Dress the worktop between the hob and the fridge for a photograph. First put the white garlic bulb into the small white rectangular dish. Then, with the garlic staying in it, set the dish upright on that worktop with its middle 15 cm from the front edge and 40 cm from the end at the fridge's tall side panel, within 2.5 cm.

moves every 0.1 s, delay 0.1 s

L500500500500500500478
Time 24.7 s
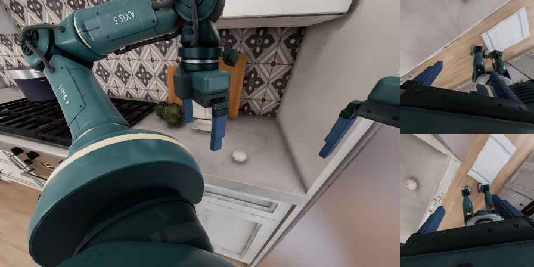C534 R560544279500600500548500412110e590511214 L499545312500600499547499412110e429509330

L501500501
L503500503500499500500
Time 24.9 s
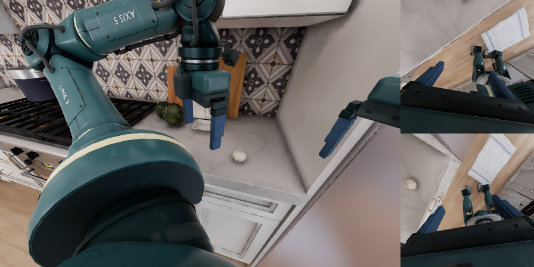C534 R560544279500600500548500413110e590511214 L499545312500600499547499412095e429509330

L506501506500497500500
L510503509500496500500
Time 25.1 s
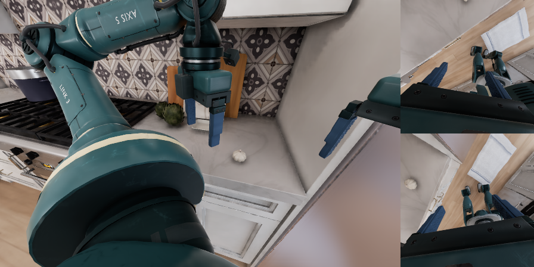C534 R560544279500600500548500413110e590511214 L500545313500600499549499413088e429508330

L513504512500494500500
L516505516500492500500
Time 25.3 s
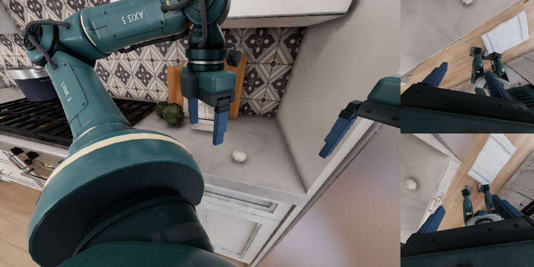C534 R560544279500600500548500413110e590511214 L503546316500600499552499415088e431506331

L519506519500491500500
L522507522500490500500
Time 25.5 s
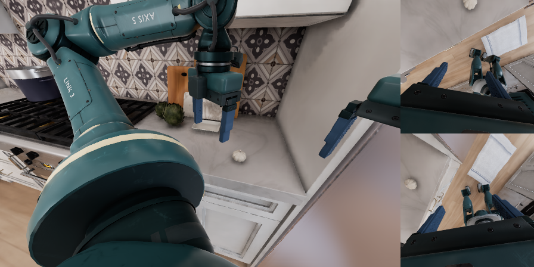C534 R560544279500600500548500413110e590511214 L507547320500600498558499418088e434504331

L524509524500489500500e518485501
L526511526501488500500
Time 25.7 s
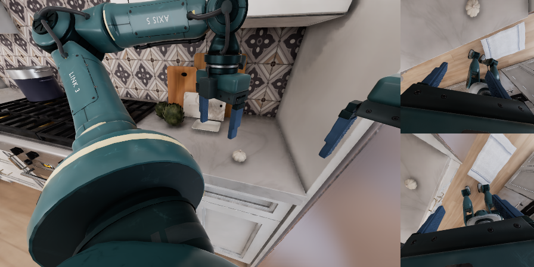C534 R560544279500600500548500413110e590511214 L512549325500600498564499423088e438501332

L526514526501487499500
L527516527500487499500
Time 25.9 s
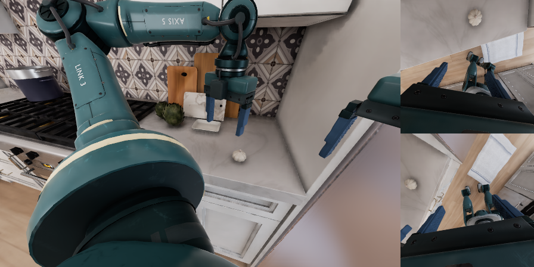C534 R560544279500600500548500413110e590511214 L518552330500600499571499430088e443498332

L527520527500486499500
L527523527500486500500
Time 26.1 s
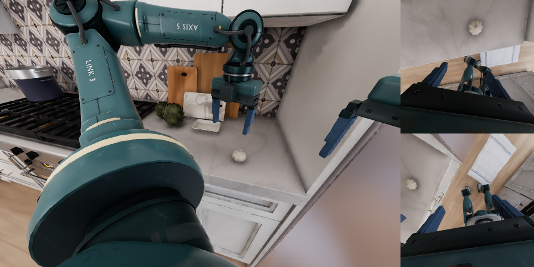C534 R560544279501600500548500413110e590511214 L524556336500600498578499437088e449496334

L525525526501486500500
L522527523501487499500e526496507
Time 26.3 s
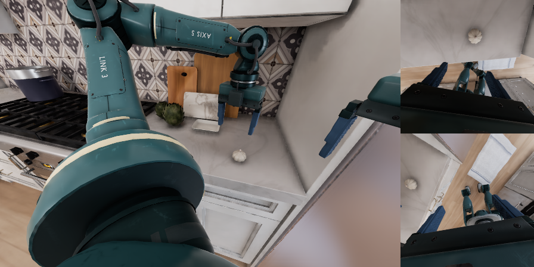C534 R560544279501600500548500413110e590511214 L529561341500600499584500446088e456495336

L518528518501488499500e524498506
L516528514500488499500e522501506
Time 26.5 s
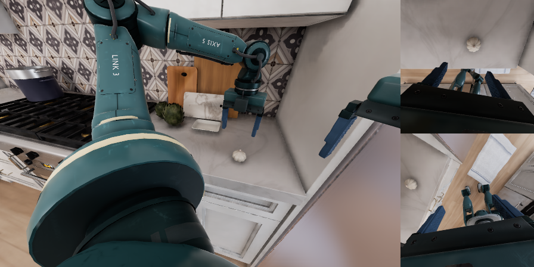C534 R560544279501600500548500413110e590511214 L533567345500600499588499453088e461495337

L513527512500489499500
L510525511500491500500
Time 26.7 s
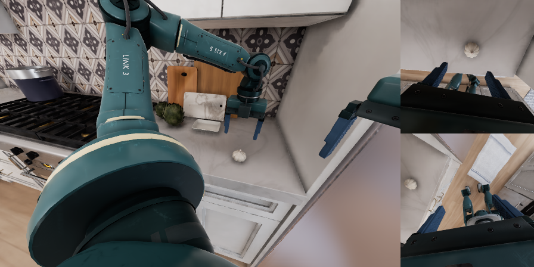C534 R560544279500600500548500412110e590511214 L536573348500600499592499461088e465496339

L506522508500493500500
L505518506500494499500
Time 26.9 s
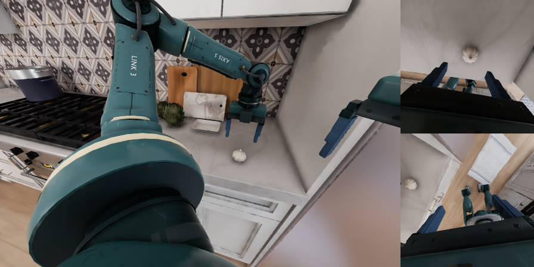C534 R560544279500600500548500413110e590511214 L538578350500600499594500466088e469496340

L503512504500495499500e502508508
L501508502501497500500e499510508
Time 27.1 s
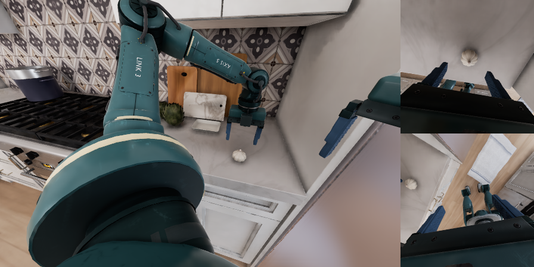C534 R560544279500600500548500413110e590511214 L538581351501600499595499470088e470498341

L500504501500498500500
hold
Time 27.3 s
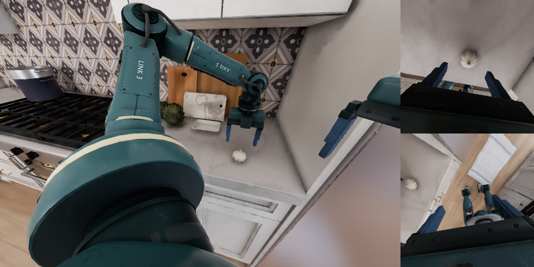C534 R560544279500600500548500413110e590511214 L538582351500600499596499471088e469500343

L500499500500500500500
hold
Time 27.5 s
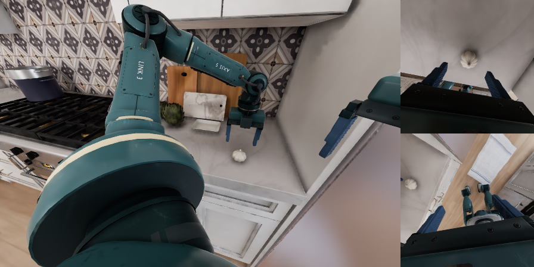C534 R560544279500600500548500413110e590511214 L538582351501600499596499471088e469500343

hold
L501502500
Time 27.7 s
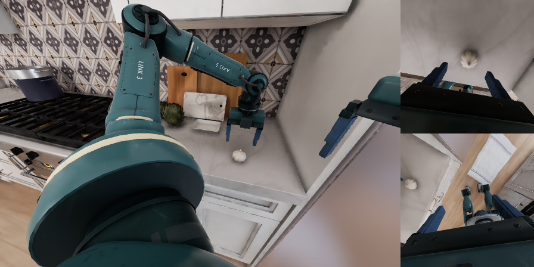C534 R560544279500600500548500413110e590511214 L538582351500600499596499471088e469500343

L501504500
L501508500
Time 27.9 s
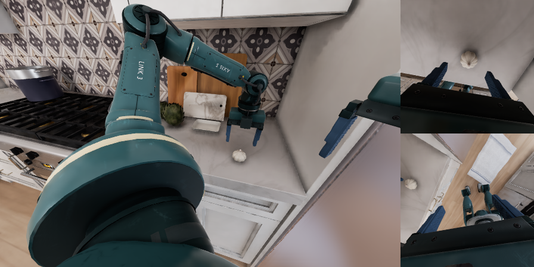C534 R560544279500600500548500413110e590511214 L539582351501600499596499471088e470500343

L501514499
L502519499
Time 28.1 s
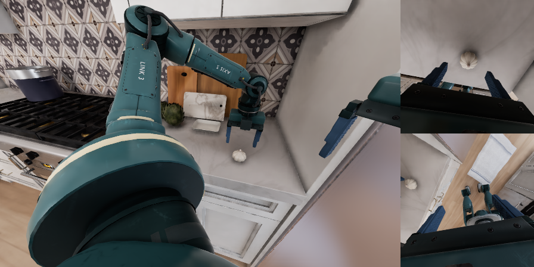C534 R560544279500600500548500413110e590511214 L539585351500600499596499471088e471501343

L502522500
L502523500
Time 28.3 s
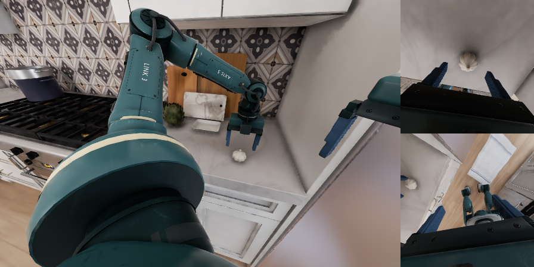C534 R560544279500600500548500413110e590511214 L539590351500600499596499471088e473502344

L501523499
L500522499
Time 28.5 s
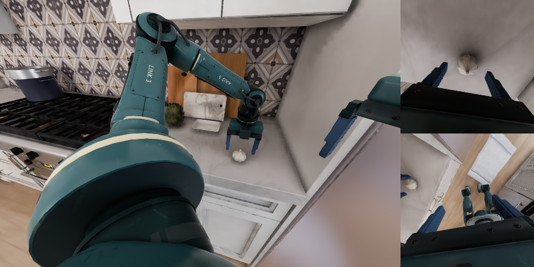C534 R560544279500600500548500413110e590511214 L540595351500600499596499471088e475503345

L500519500
L500514501
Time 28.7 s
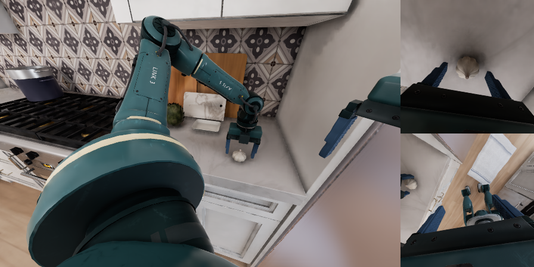C534 R560544279500600500548500413110e590511214 L540599351500600499596499471088e476505346

L500509501
L500505500
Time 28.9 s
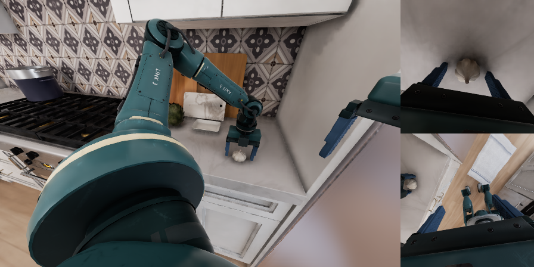C534 R560544279500600500548500413110e590511214 L540601351500600499596499471088e477505347

L500502500
hold
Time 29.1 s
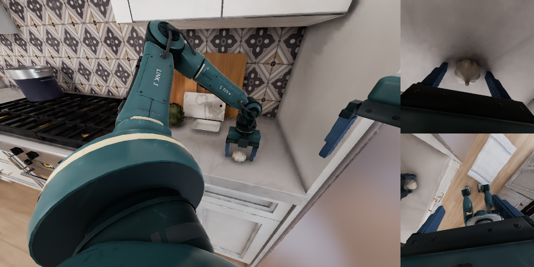C534 R560544279500600500548500413110e590511214 L540602351500600499596499471088e477505347

hold
L500500500500500500496
hold
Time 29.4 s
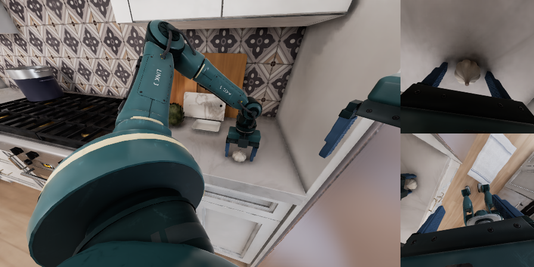C534 R560544279500600500548500413110e590511214 L540601351500600499596499471086e477505347

L500500500500500500496
L500500500500500500496
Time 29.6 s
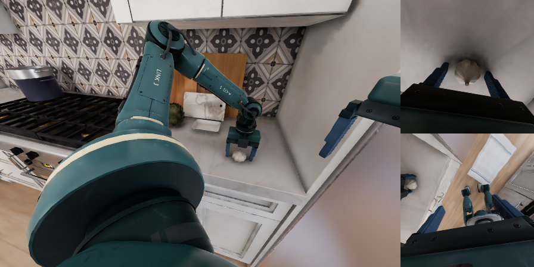C534 R560544279500600500548500413110e590511214 L540601351500600499596499471082e477505347

L500500500500500500496
L500500500500500500496
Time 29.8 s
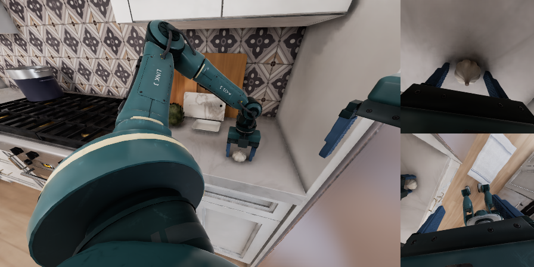C534 R560544279500600500548500413110e590511214 L540601351500600499596499471078e477505347

L500500500500500500496
L500500500500500500496
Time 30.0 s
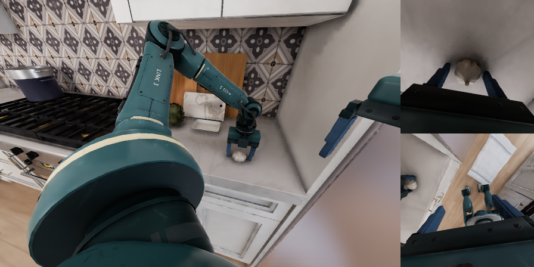C534 R560544279500600500548500413110e590511214 L540601351500600499596499471074e477505347

L500500500500500500496
L500500500500500500496
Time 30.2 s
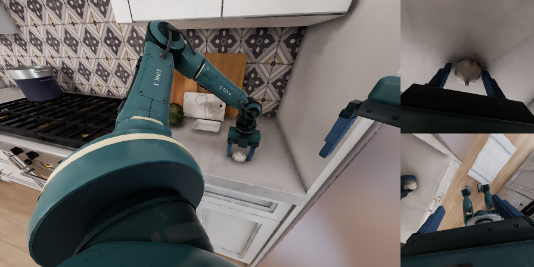C534 R560544279500600500548500413110e590511214 L540601351500600499596499471070e477505347

L500500500500500500496
L500500500500500500496
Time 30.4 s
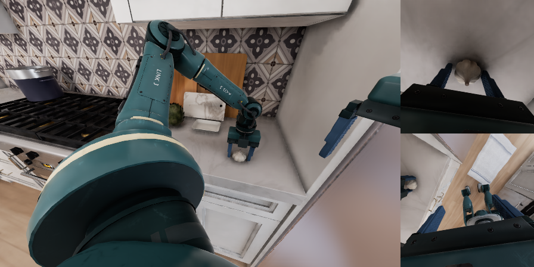C534 R560544279500600500548500413110e590511214 L540601351500600499596499471066e477505347

L500500500500500500496
L500500500500500500496
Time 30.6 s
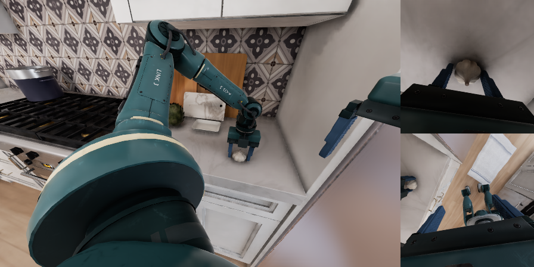C534 R560544279500600500548500413110e590511214 L540601351500600499596499471062e477505347

L500500500500500500496
L500500500500500500496
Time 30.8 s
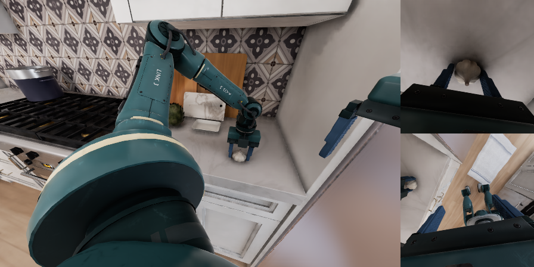C534 R560544279500600500548500413110e590511214 L540601351500600499596499471058e477505347

L500500500500500500496
L500500500500500500496
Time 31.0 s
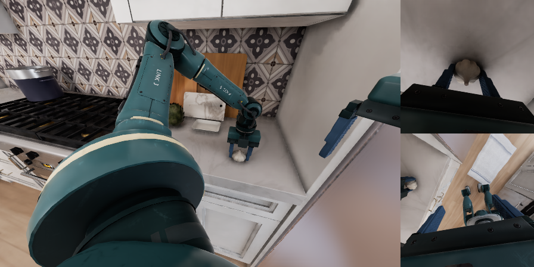C534 R560544279500600500548500413110e590511214 L540601351500600499596499471055e477505347

hold
L500500500500500500496
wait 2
L500498500
L499496501
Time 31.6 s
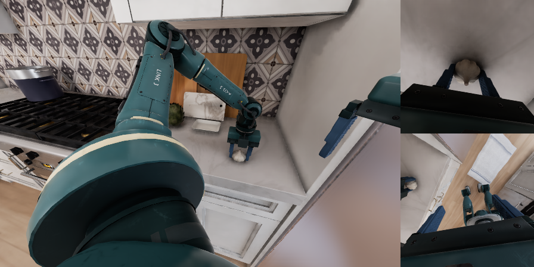C534 R560544279500600500548500413110e590511214 L540601351500600499596499471055e477505347

L499491501
L499487502
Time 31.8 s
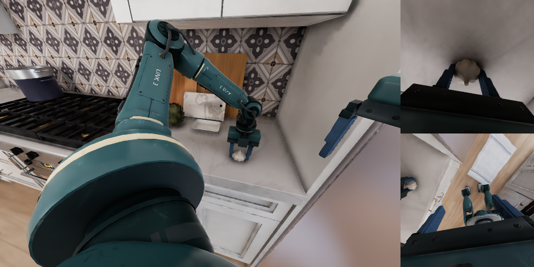C534 R560544279500600500548500413110e590511214 L539600351500600499596499471055e476505346

L498482505
L497479508
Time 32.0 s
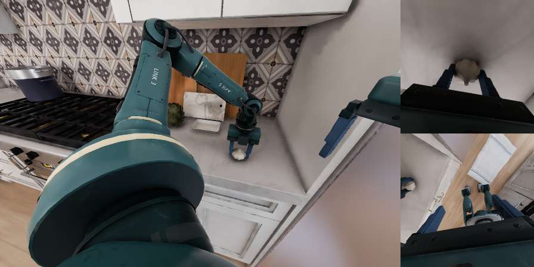C534 R560544279500600500548500413110e590511214 L539597351501600499596499471055e474504346

L495477513
L493477517
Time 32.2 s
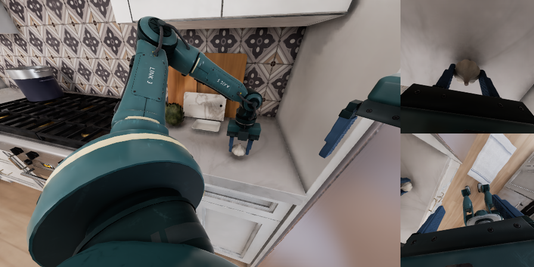C534 R560544279500600500548500413110e590511214 L539592354501600499596499471055e471504346

L490478522
L487480527
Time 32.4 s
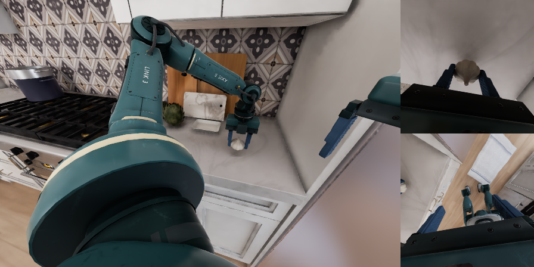C534 R560544279500600500548500413110e590511214 L537588357501600499596499471055e468504345

L484483531
L482486534
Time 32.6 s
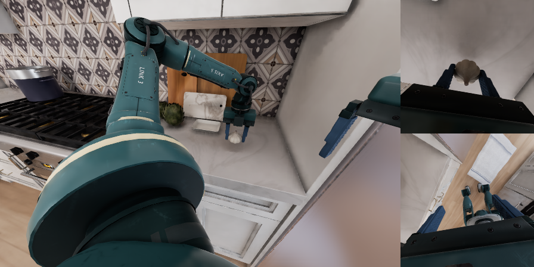C534 R560544279500600500548500413110e590511214 L534583364501600499596499471055e464505346

L481489536
L481492538
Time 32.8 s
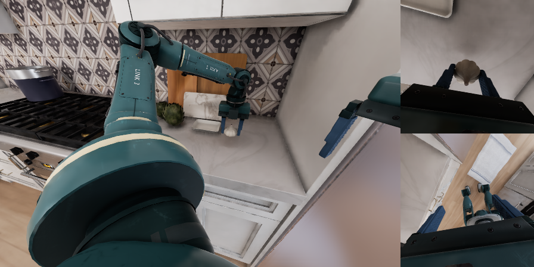C534 R560544279500600500548500413110e590511214 L530581371501600499596499471055e462507346

L481495539
L482498539
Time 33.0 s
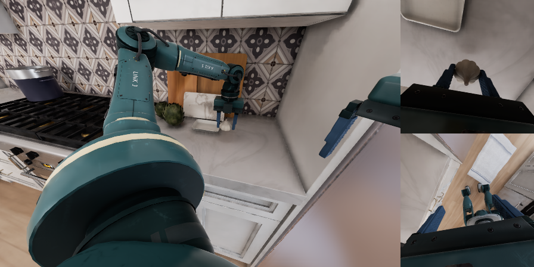C534 R560544279500600500548500413110e590511214 L526579379501600499596499471055e460509347

L482501538
L482503537
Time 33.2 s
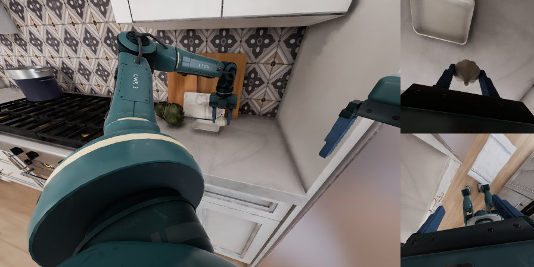C534 R560544279500600500548500413110e590511214 L523579388501600499596499471055e460511349

L483506535
L485508534
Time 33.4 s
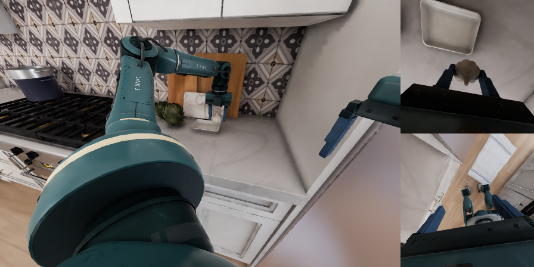C534 R560544279500600500548500413110e590511214 L519580395501600498596499471055e461514350

L486510531
L487512527
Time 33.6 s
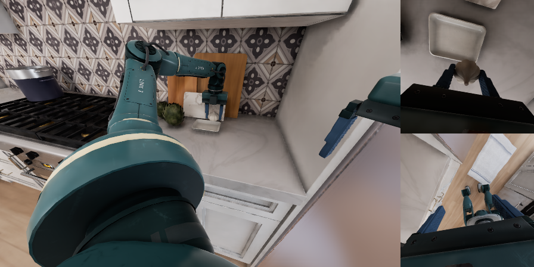C534 R560544279500600500548500413110e590511214 L516582402500600498596499471055e464516351

L488513522
L490513518
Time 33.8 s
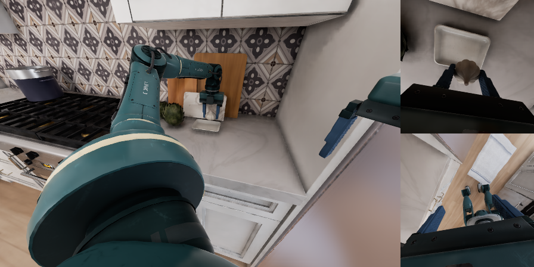C534 R560544279500600500548500413110e590511214 L513584408500600499596499471055e465518352

L493512513
L496510509
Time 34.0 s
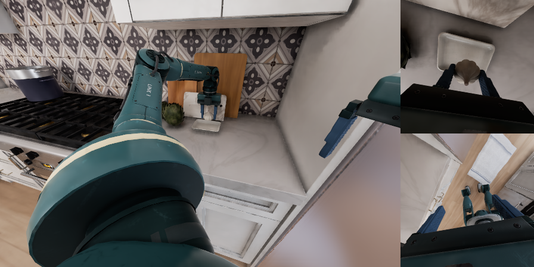C534 R560544279500600500548500413110e590511214 L511586411500600499596499471055e466519353

L497507506
L498504503
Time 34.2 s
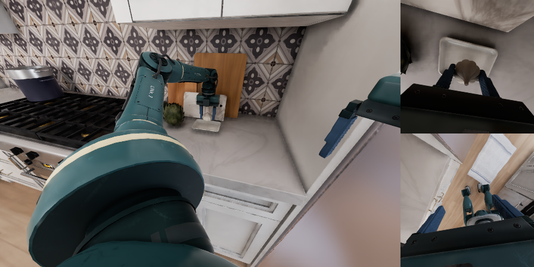C534 R560544279500600500548500413110e590511214 L510589413500600499596499471055e467521354

L499502501
hold
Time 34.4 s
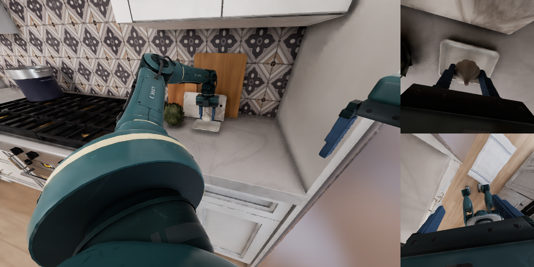C534 R560544279500600500548500413110e590511214 L510590414501600499596499471055e467521354

hold
hold
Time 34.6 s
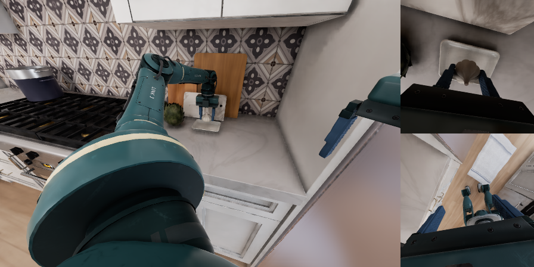C534 R560544279500600500548500413110e590511214 L510590414500600499596499471055e467521354

L500501500
L500503500
L499506499
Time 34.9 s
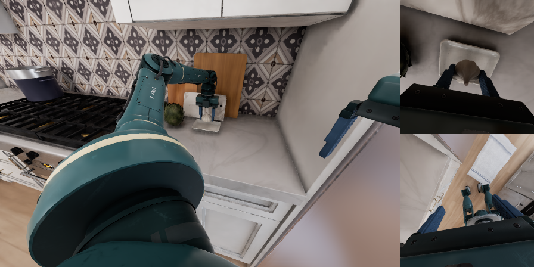C534 R560544279500600500548500413110e590511214 L510591414500600499596499471055e467522354

L499509499
L499510499
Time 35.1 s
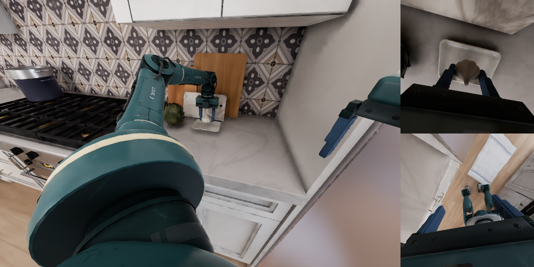C534 R560544279500600500548500413110e590511214 L510592413500600499596499471055e467522354

L500512499
L500512499
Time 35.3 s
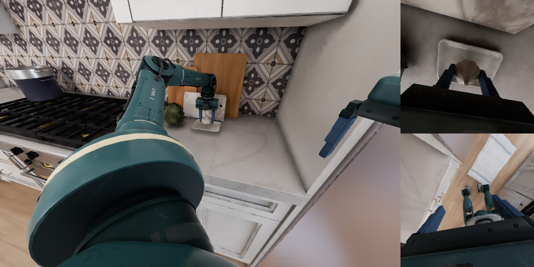C534 R560544279500600500548500413110e590511214 L510595413500600499596499471055e467523354

L500512499
L499511499
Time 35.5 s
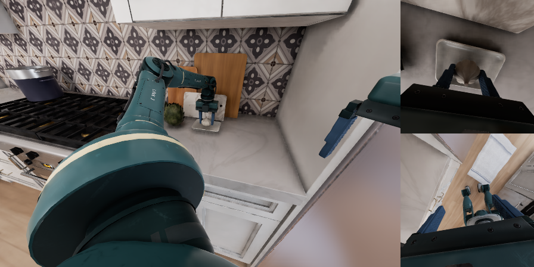C534 R560544279500600500548500413110e590511214 L510597413500600499596499471055e467524355

L499509499
L500507499
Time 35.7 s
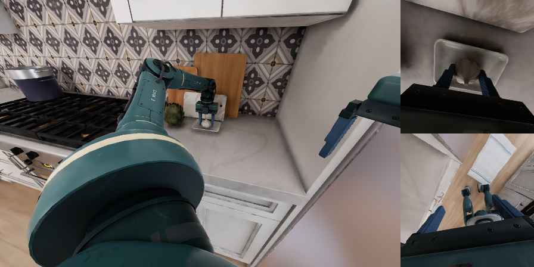C534 R560544279500600500548500413110e590511214 L509600413500600499596499471055e467525355

L500505499
hold
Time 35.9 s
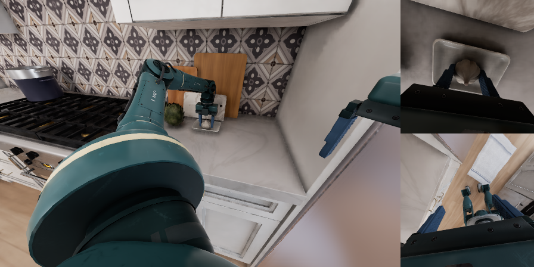C534 R560544279500600500548500413110e590511214 L509600413500600499596499471055e467525355

hold
L500501500500500500520
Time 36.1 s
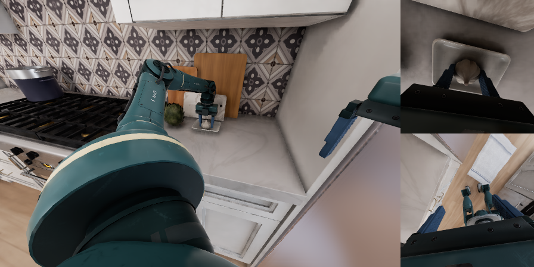C534 R560544279500600500548500413110e590511214 L509601413501600499596499471055e467525355

hold
hold
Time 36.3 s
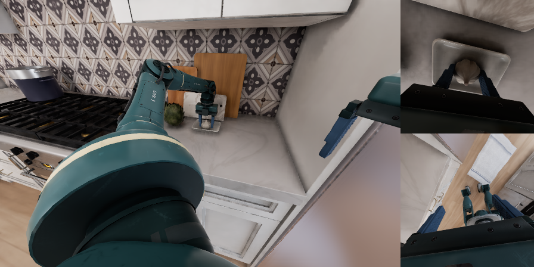C534 R560544279500600500548500413110e590511214 L509601413501600499596499471064e467525355

hold
hold
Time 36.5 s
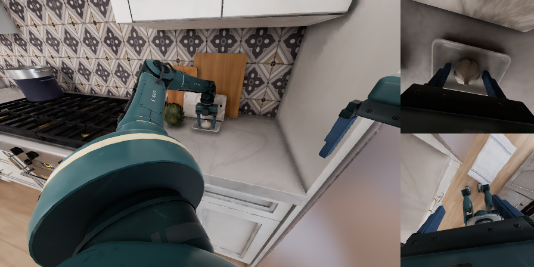C534 R560544279500600500548500413110e590511214 L509601413501600499596499471075e467525355

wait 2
L500498500
L500495500
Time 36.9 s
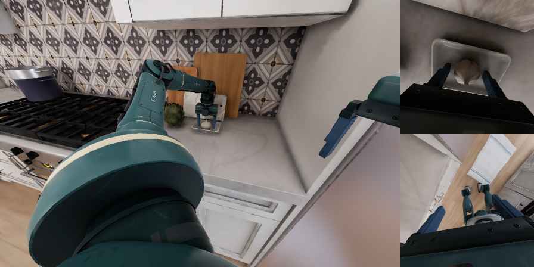C534 R560544279500600500548500413110e590511214 L509601413501600499596499471075e467525355

L500490500
L500486500
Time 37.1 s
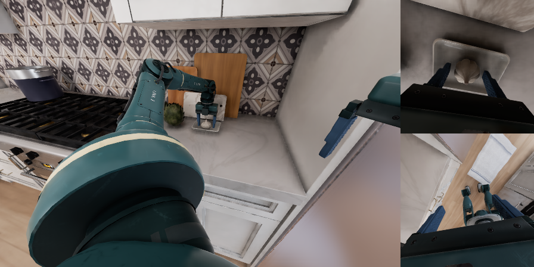C534 R560544279500600500548500413110e590511214 L509599413501600499596499471075e466524355

L500483500
L500481501
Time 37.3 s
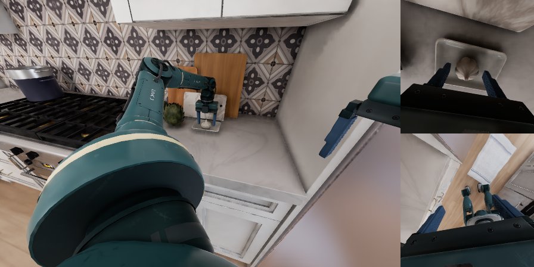C534 R560544279500600500548500413110e590511214 L509595413501600499596499471075e466523354

L500482501
L500484500
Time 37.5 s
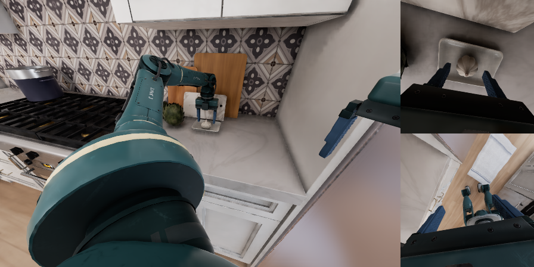C534 R560544279500600500548500413110e590511214 L509591413501600499596499471075e466522354

L500488500
L500492500
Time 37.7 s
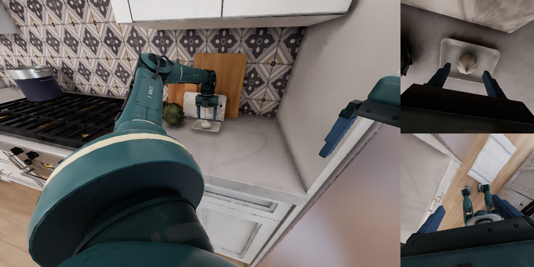C534 R560544279500600500548500413110e590511214 L509588413501600499596499471075e466521353

L500496500
hold
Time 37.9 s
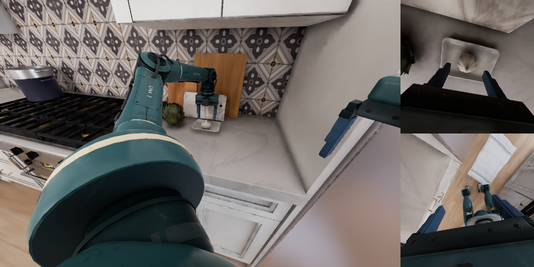C534 R560544279500600500548500413110e590511214 L509587413501600499596499471075e466520353

hold
hold
L502500499500500501496
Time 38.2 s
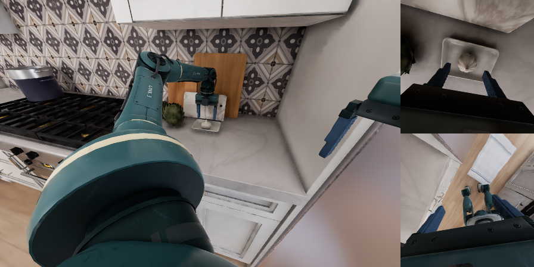C534 R560544279500600500548500413110e590511214 L509587413501600499596499471075e466520353

L504500499
L507500499501500503496
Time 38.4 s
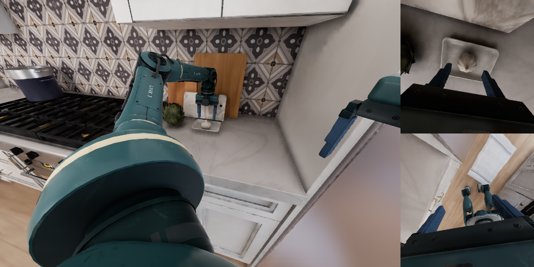C534 R560544279500600500548500413110e590511214 L510587412500600499596500471071e467520353

L509499498502500505500
L512499497502500507496
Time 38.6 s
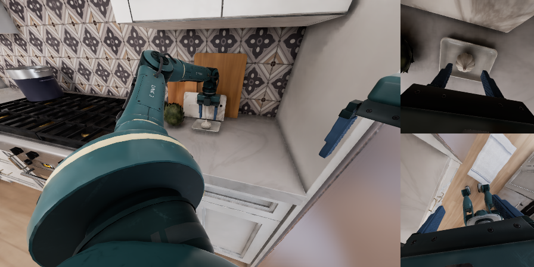C534 R560544279500600500548500413110e590511214 L512587412496600501596504471067e469519353

L514499496502500508500
L517500496502500509496
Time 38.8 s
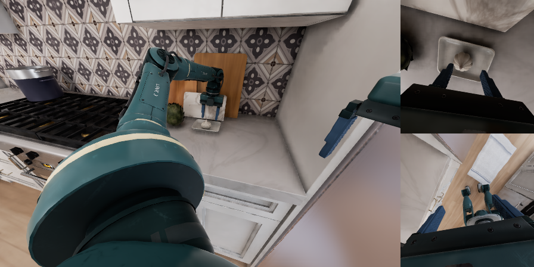C534 R560544279500600500548500413110e590511214 L515587411490600502595510471063e474518353

L518500496503500509500
L519500495503500510496
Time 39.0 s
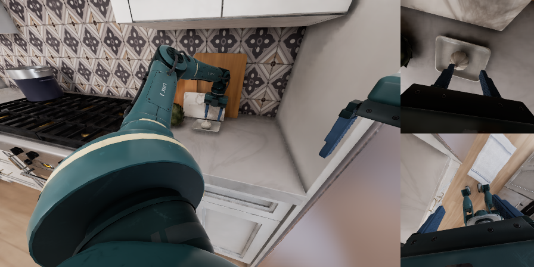C534 R560544279500600500548500413110e590511214 L519587410484599504594517472059e480517352

L518501495503500510500
L517505496503500510496
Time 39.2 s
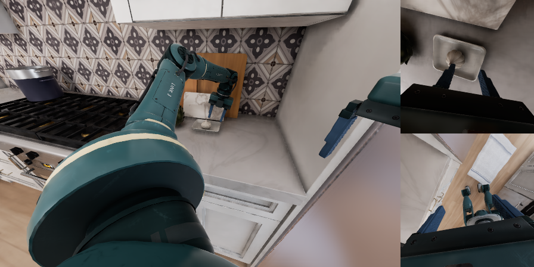C534 R560544279500600500548500413110e590511214 L523587409476597507593525472055e487516351

L515508496502500510500
L513510496502500509496
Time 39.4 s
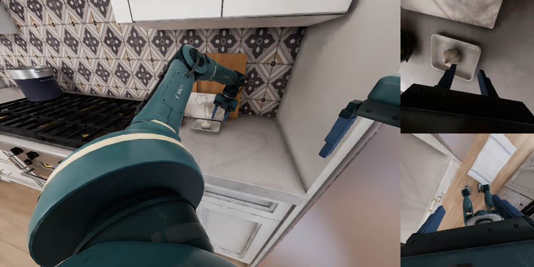C534 R560544279500600500548500413110e590511214 L526589408469595508591532473051e494518351

L510512497502500507500
L504512498501500503496
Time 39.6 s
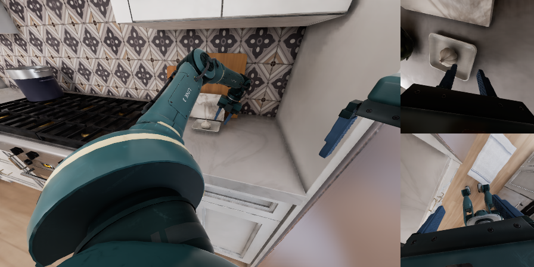C534 R560544279500600500548500413110e590511214 L528591408464593510589538473047e499520350

L501512500
L499510500500500500496
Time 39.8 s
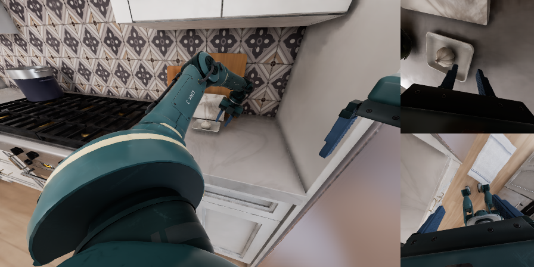C534 R560544279500600500548500413110e590511214 L528594407463593510589538473043e499521350

L499507500
L499503500500500500496
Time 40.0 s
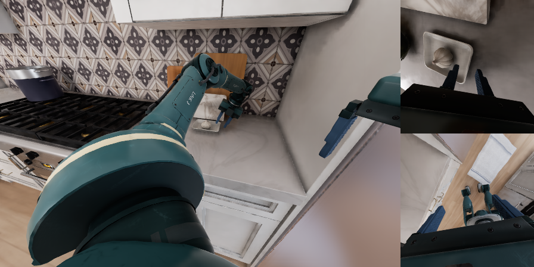C534 R560544279500600500548500413110e590511214 L528596407463592510588538473039e500522350

hold
L500500500500500500496
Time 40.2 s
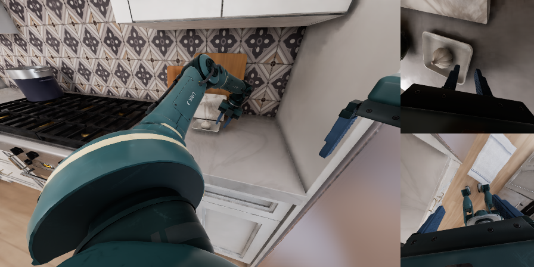C534 R560544279500600500548500413110e590511214 L528596407463592510589538473035e500522350

hold
L500500500500501500496
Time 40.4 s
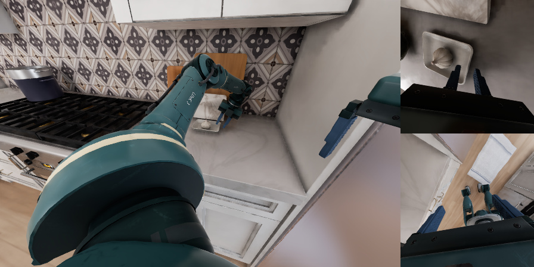C534 R560544279500600500548500413110e590511214 L528596407463592510588538473031e500522350

hold
L500500501500500500496
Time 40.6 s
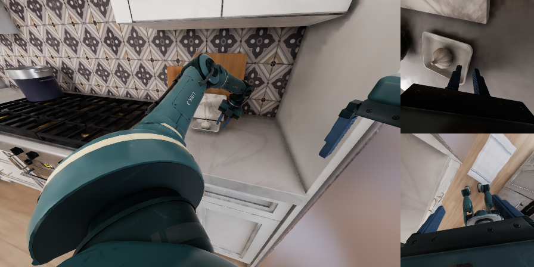C534 R560544279500600500548500413110e590511214 L528596407463592510588538473027e499522350

hold
L500500500500500500496
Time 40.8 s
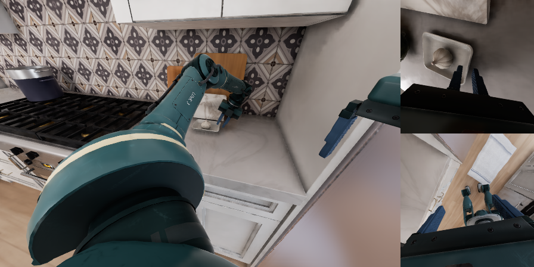C534 R560544279500600500548500413110e590511214 L528596408463592510588538473023e500522350

hold
L498502500500500500497
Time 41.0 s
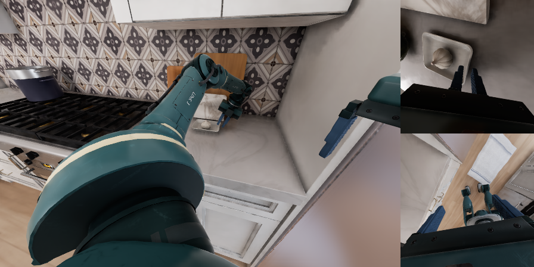C534 R560544279500600500548500413110e590511214 L528596408463592510588538473019e500522350

L497505501
L496507501500500499500
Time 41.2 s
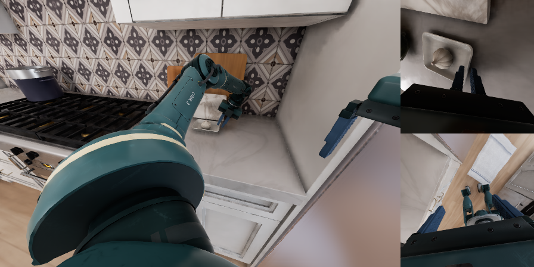C534 R560544279500600500548500413110e590511214 L528597408463592510588538473016e499522350

L495507501
L495507501
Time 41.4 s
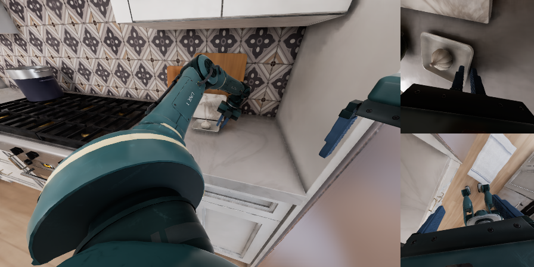C534 R560544279500600500548500413110e590511214 L527598408464593510589537473016e498522351

L496508501
L497508501
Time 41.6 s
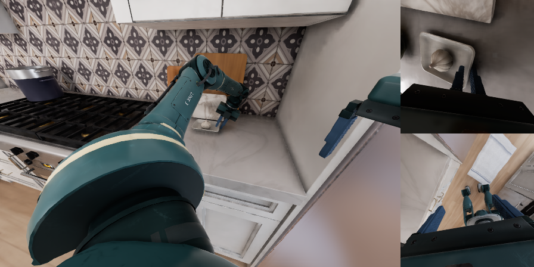C534 R560544279500600500548500413110e590511214 L526600408464593510589537473016e498523351

L498505501500500499500
L498503500
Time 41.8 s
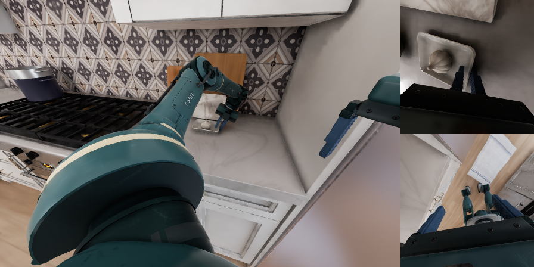C534 R560544279500600500548500413110e590511214 L525601408464593510589537473016e497523351

hold
hold
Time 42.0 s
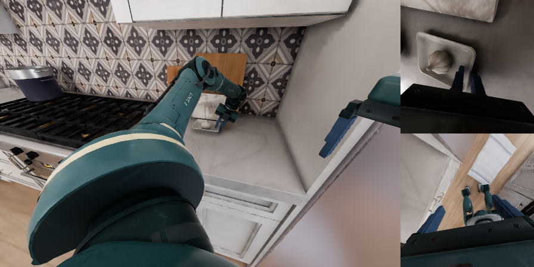C534 R560544279500600500548500413110e590511214 L525601408465593510589537473016e497523352

hold
L499501500500500500493
hold
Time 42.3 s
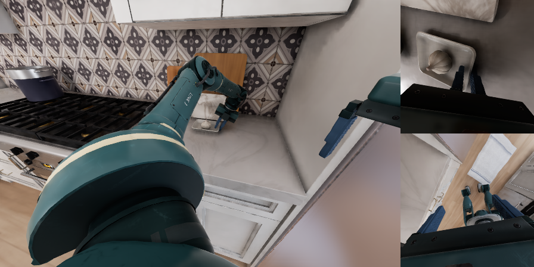C534 R560544279500600500548500413110e590511214 L525601408465593510589536473012e497523352

L500500500500500500495
L500500500500500500497
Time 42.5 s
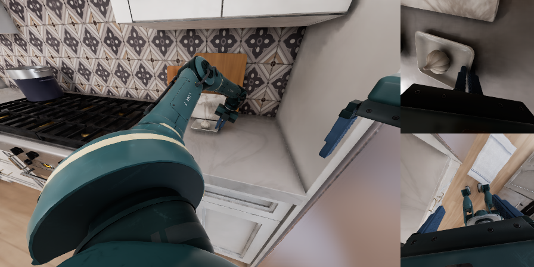C534 R560544279500600500548500413110e590511214 L525602408465593510589536473005e497523352

hold
L500500500500500500497
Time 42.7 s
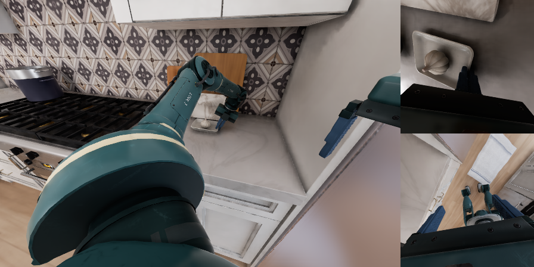C534 R560544279500600500548500413110e590511214 L525602408465593510589536473004e497523352

hold
hold
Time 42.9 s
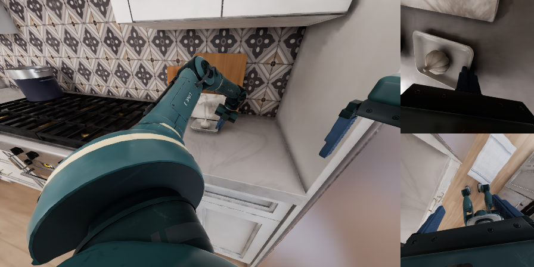C534 R560544279500600500548500413110e590511214 L525602408465593510589536473003e497523352

hold
hold
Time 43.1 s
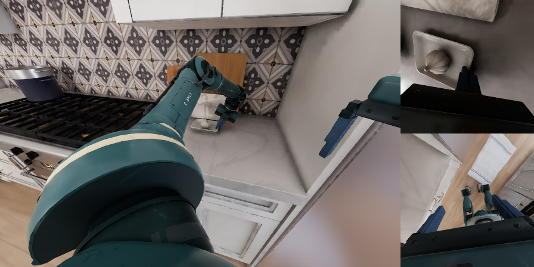C534 R560544279500600500548500413110e590511214 L525602408465593510589536473003e497523352

L500499500
L500498500
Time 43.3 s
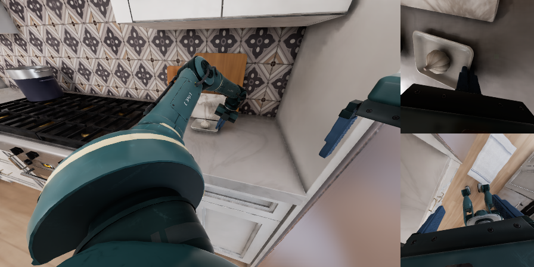C534 R560544279500600500548500413110e590511214 L525602408465593510589536473003e497523352

L500496500
L500494499
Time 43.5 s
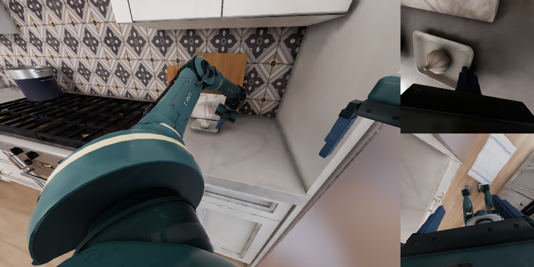C534 R560544279500600500548500413110e590511214 L525601408466593510589536473003e496523351

L500492496
L499492493
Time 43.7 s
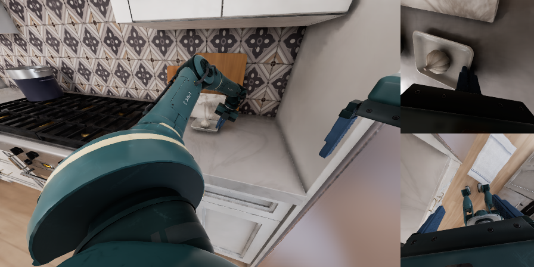C534 R560544279500600500548500413110e590511214 L525600408466593510589536473003e496522351

L498491491
L498491488
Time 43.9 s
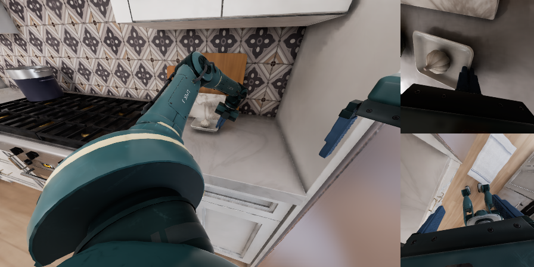C534 R560544279500600500548500413110e590511214 L524598406466593510589536473003e494519351

L497492486500500500500
L495493485
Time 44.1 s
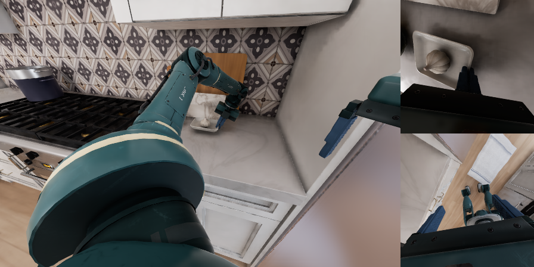C534 R560544279500600500548500413110e590511214 L524597403466593510589536473003e492517350

L495494484499500500500
L495494482499500500500
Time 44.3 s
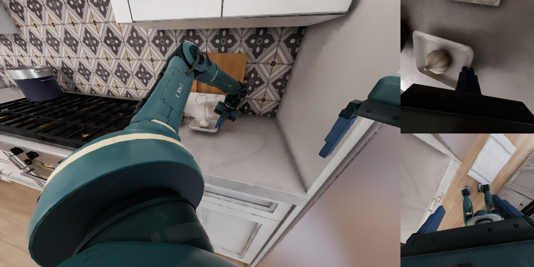C534 R560544279500600500548500413110e590511214 L523595400466594510590535472003e489514350

L495496480
L496497480500500499500
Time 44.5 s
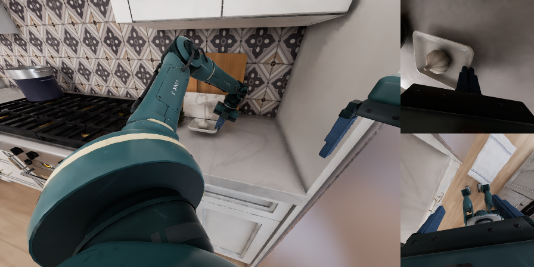C534 R560544279500600500548500413110e590511214 L522595395467594509590534472003e486511349

L495498480
L494498480
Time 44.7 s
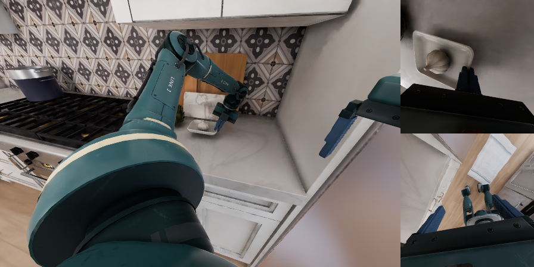C534 R560544279500600500548500413110e590511214 L521594391468594509590533472003e483509348

L494499480
L495499480
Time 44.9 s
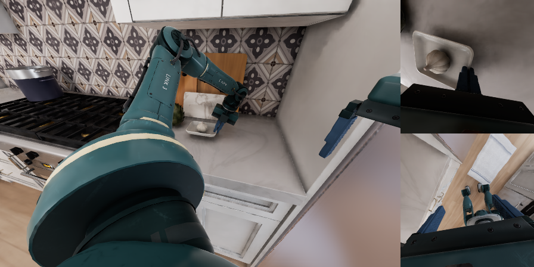C534 R560544279500600500548500413110e590511214 L519594387468594509590533472003e480507348

L495499480
L494500480e493491495
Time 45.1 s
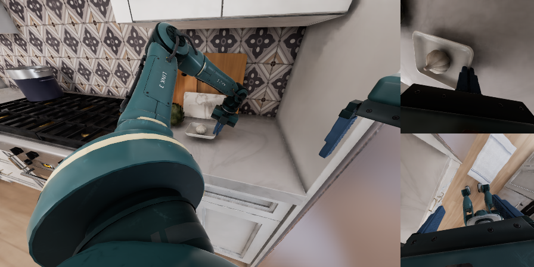C534 R560544279500600500548500413110e590511214 L518594383468594509590533472003e478506347

L495501480e494492495
L496503481500499500500e496493496
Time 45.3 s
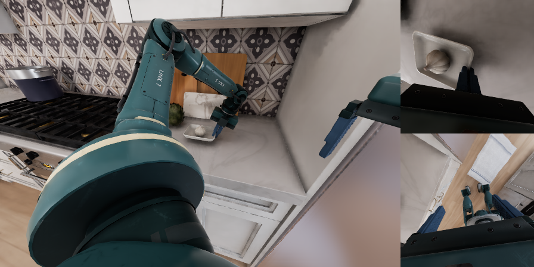C534 R560544279500600500548500413110e590511214 L517595379468594509590533472003e477504346

L496504483
L495505484
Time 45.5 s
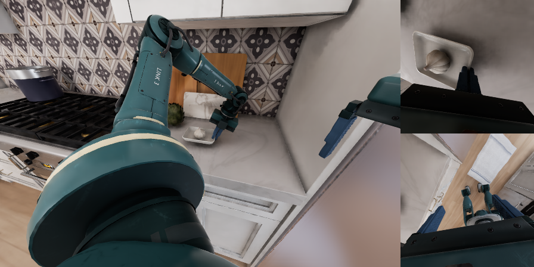C534 R560544279500600500548500413110e590511214 L516596375469595509591533473003e476503345

L496506486
L497507487
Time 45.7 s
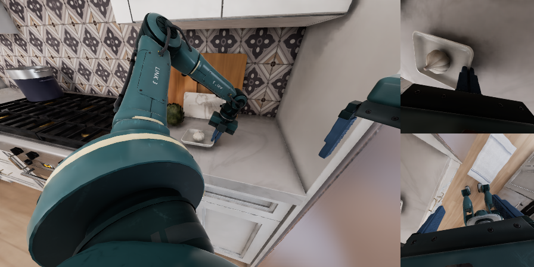C534 R560544279500600500548500413110e590511214 L515597372469595509591533473003e475503345

L498507490
L498507493
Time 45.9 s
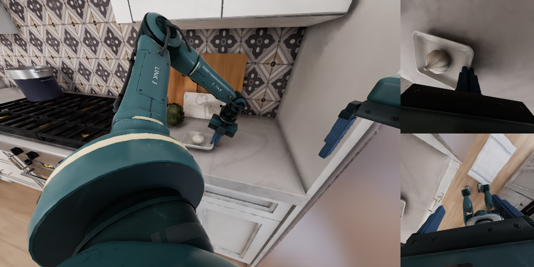C534 R560544279500600500548500413110e590511214 L515599370469595509591533473003e475503345

L498506496
L499506497
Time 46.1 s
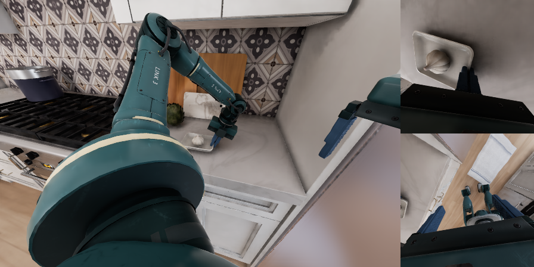C534 R560544279500600500548500413110e590511214 L514601369469595509591533473003e475503345

L500504499
L500502499
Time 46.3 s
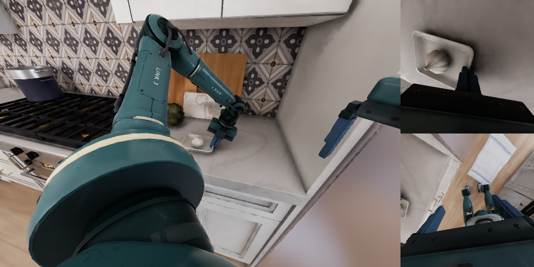C534 R560544279500600500548500413110e590511214 L514602368468594509590533473003e476504345

hold
hold
L500501500500500500514
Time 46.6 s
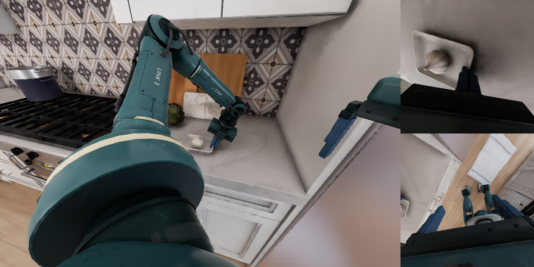C534 R560544279500600500548500413110e590511214 L514602368468594509590533473003e476504346

L500501500500500500510
hold
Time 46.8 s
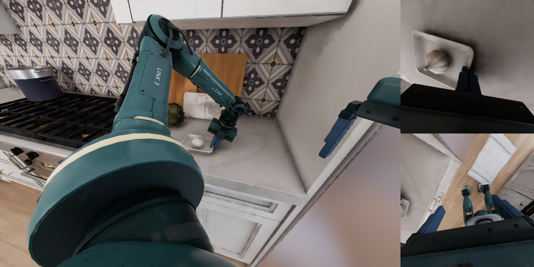C534 R560544279500600500548500413110e590511214 L514602368468594509590533473009e476504346

hold
L501500500
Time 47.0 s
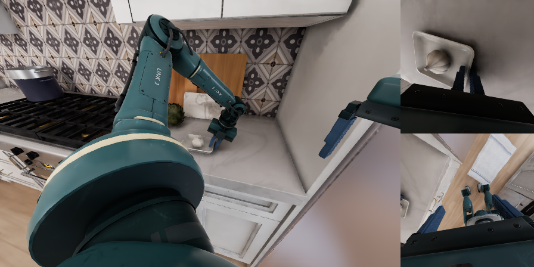C534 R560544279500600500548500413110e590511214 L514602369468594509590534473013e476504346

L503498499
L504494499
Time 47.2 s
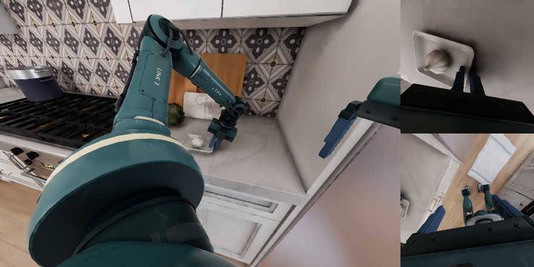C534 R560544279500600500548500413110e590511214 L514602368468594509590533473013e476503345

L504489500e492502501
L505484500e490503501
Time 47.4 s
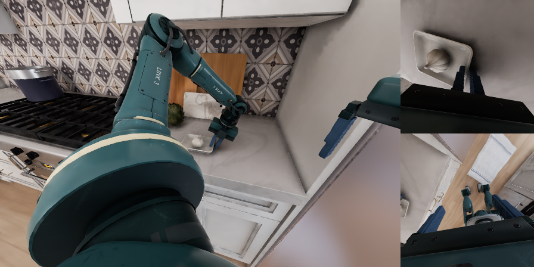C534 R560544279500600500548500413110e590511214 L515599368468594509590533473013e475504345

L507480498
L509478497
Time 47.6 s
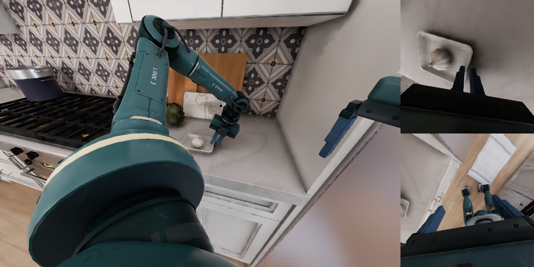C534 R560544279500600500548500413110e590511214 L517595368468594509590533473013e474503345

L509477497
L506482498
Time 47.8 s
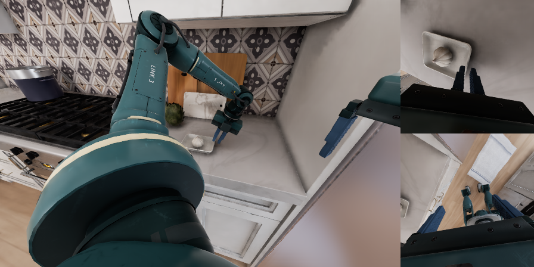C534 R560544279500600500548500413110e590511214 L519590367468594509590533473013e474501344

L503491499
L501498500
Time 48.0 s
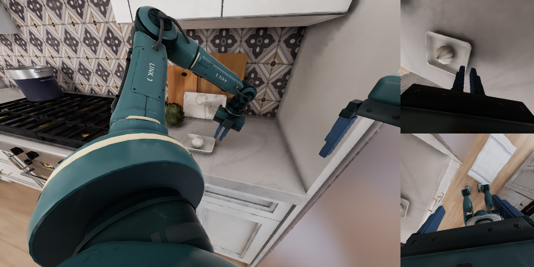C534 R560544279500600500548500413110e590511214 L519588367468594509590533473013e474500343

hold
hold
L501497499499500499540
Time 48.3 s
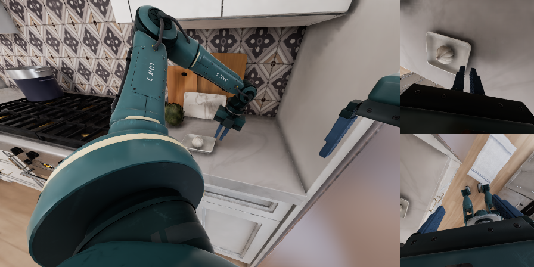C534 R560544279500600500548500413110e590511214 L519588367468594509590533473013e474500343

L502493499499500498540
L505488497499500497540
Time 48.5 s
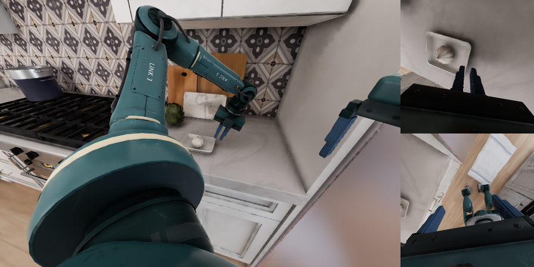C534 R560544279500600500548500413110e590511214 L520587367469595508591532473023e473500343

L507484494499500496540
L508480489499500494540
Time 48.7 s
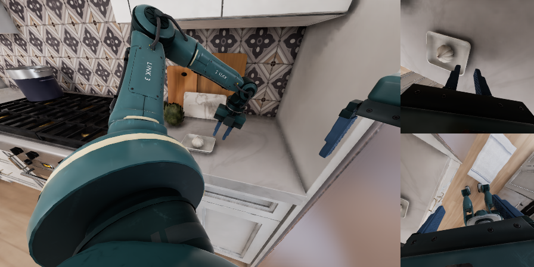C534 R560544279500600500548500413110e590511214 L521584366471595508591530472041e471499342

L509478483498500493540
L509476477498500492540
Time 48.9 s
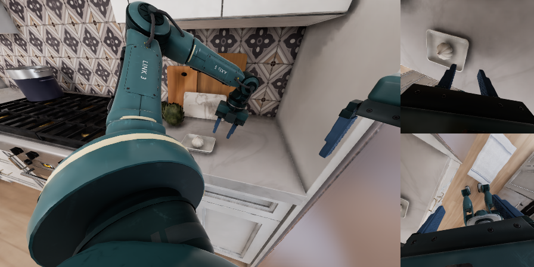C534 R560544279500600500548500413110e590511214 L522580363476597507593525472059e468498341

L509475473497500492540
L509476470497500492538
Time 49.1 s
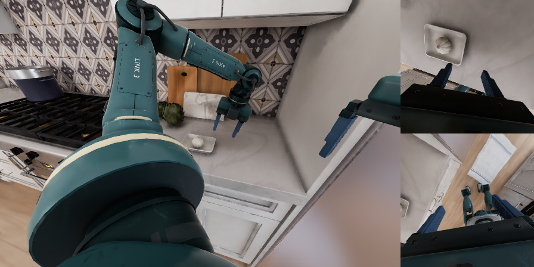C534 R560544279500600500548500413110e590511214 L524574358482598505594519472077e464497340

L508479468497500492500
L507482468498500492500
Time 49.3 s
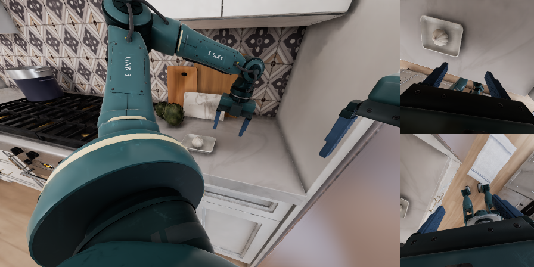C534 R560544279500600500548500413110e590511214 L526569351487599503595513471095e461496338

L506484471498500492500
L505487475498500493500e489496493
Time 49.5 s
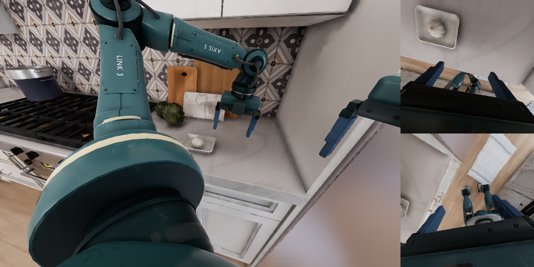C534 R560544279500600500548500413110e590511214 L527566345493600502595507471110e458495337

L504491479498500495500
L502494485498500497500
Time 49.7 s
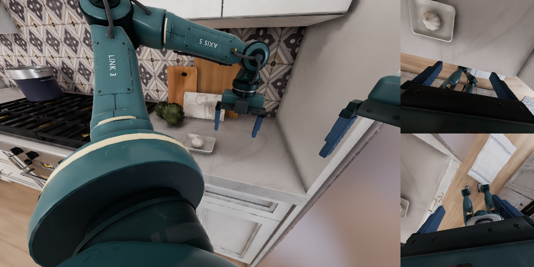C534 R560544279500600500548500413110e590511214 L528563340498600501596502471110e456494335

L501496491499500498500
L501498496
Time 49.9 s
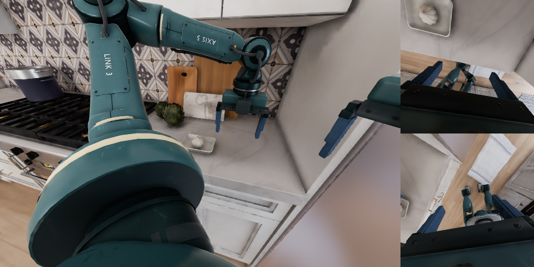C534 R560544279500600500548500413110e590511214 L529562337500600499596500471110e455494335

hold
L500500500
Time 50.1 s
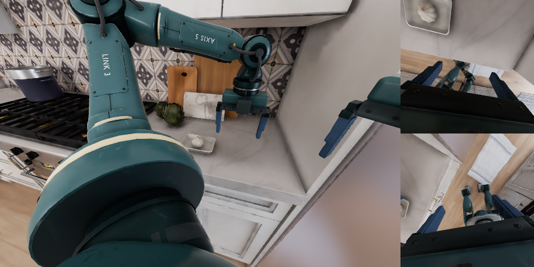C534 R560544279500600500548500413110e590511214 L529562336501600500596499471110e455494335

hold
hold
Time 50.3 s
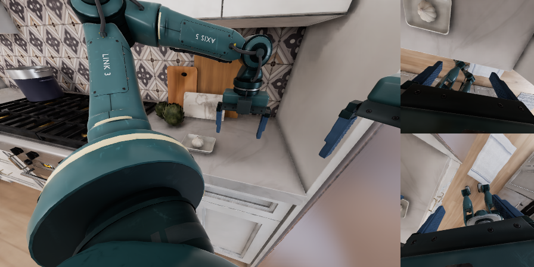C534 R560544279500600500548500413110e590511214 L529562336501600500596499471110e455494335

hold
hold
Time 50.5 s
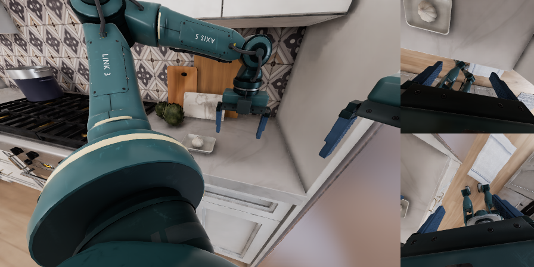C534 R560544279500600500548500413110e590511214 L529562336501600500596499471110e455494335

hold
hold
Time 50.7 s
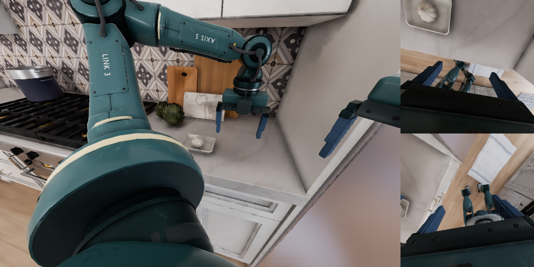C534 R560544279500600500548500413110e590511214 L529562336501600500596499471110e455494335

hold
hold
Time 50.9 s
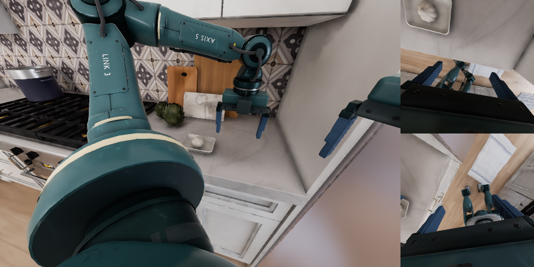C534 R560544279500600500548500413110e590511214 L529562336501600500596499471110e455494335

done
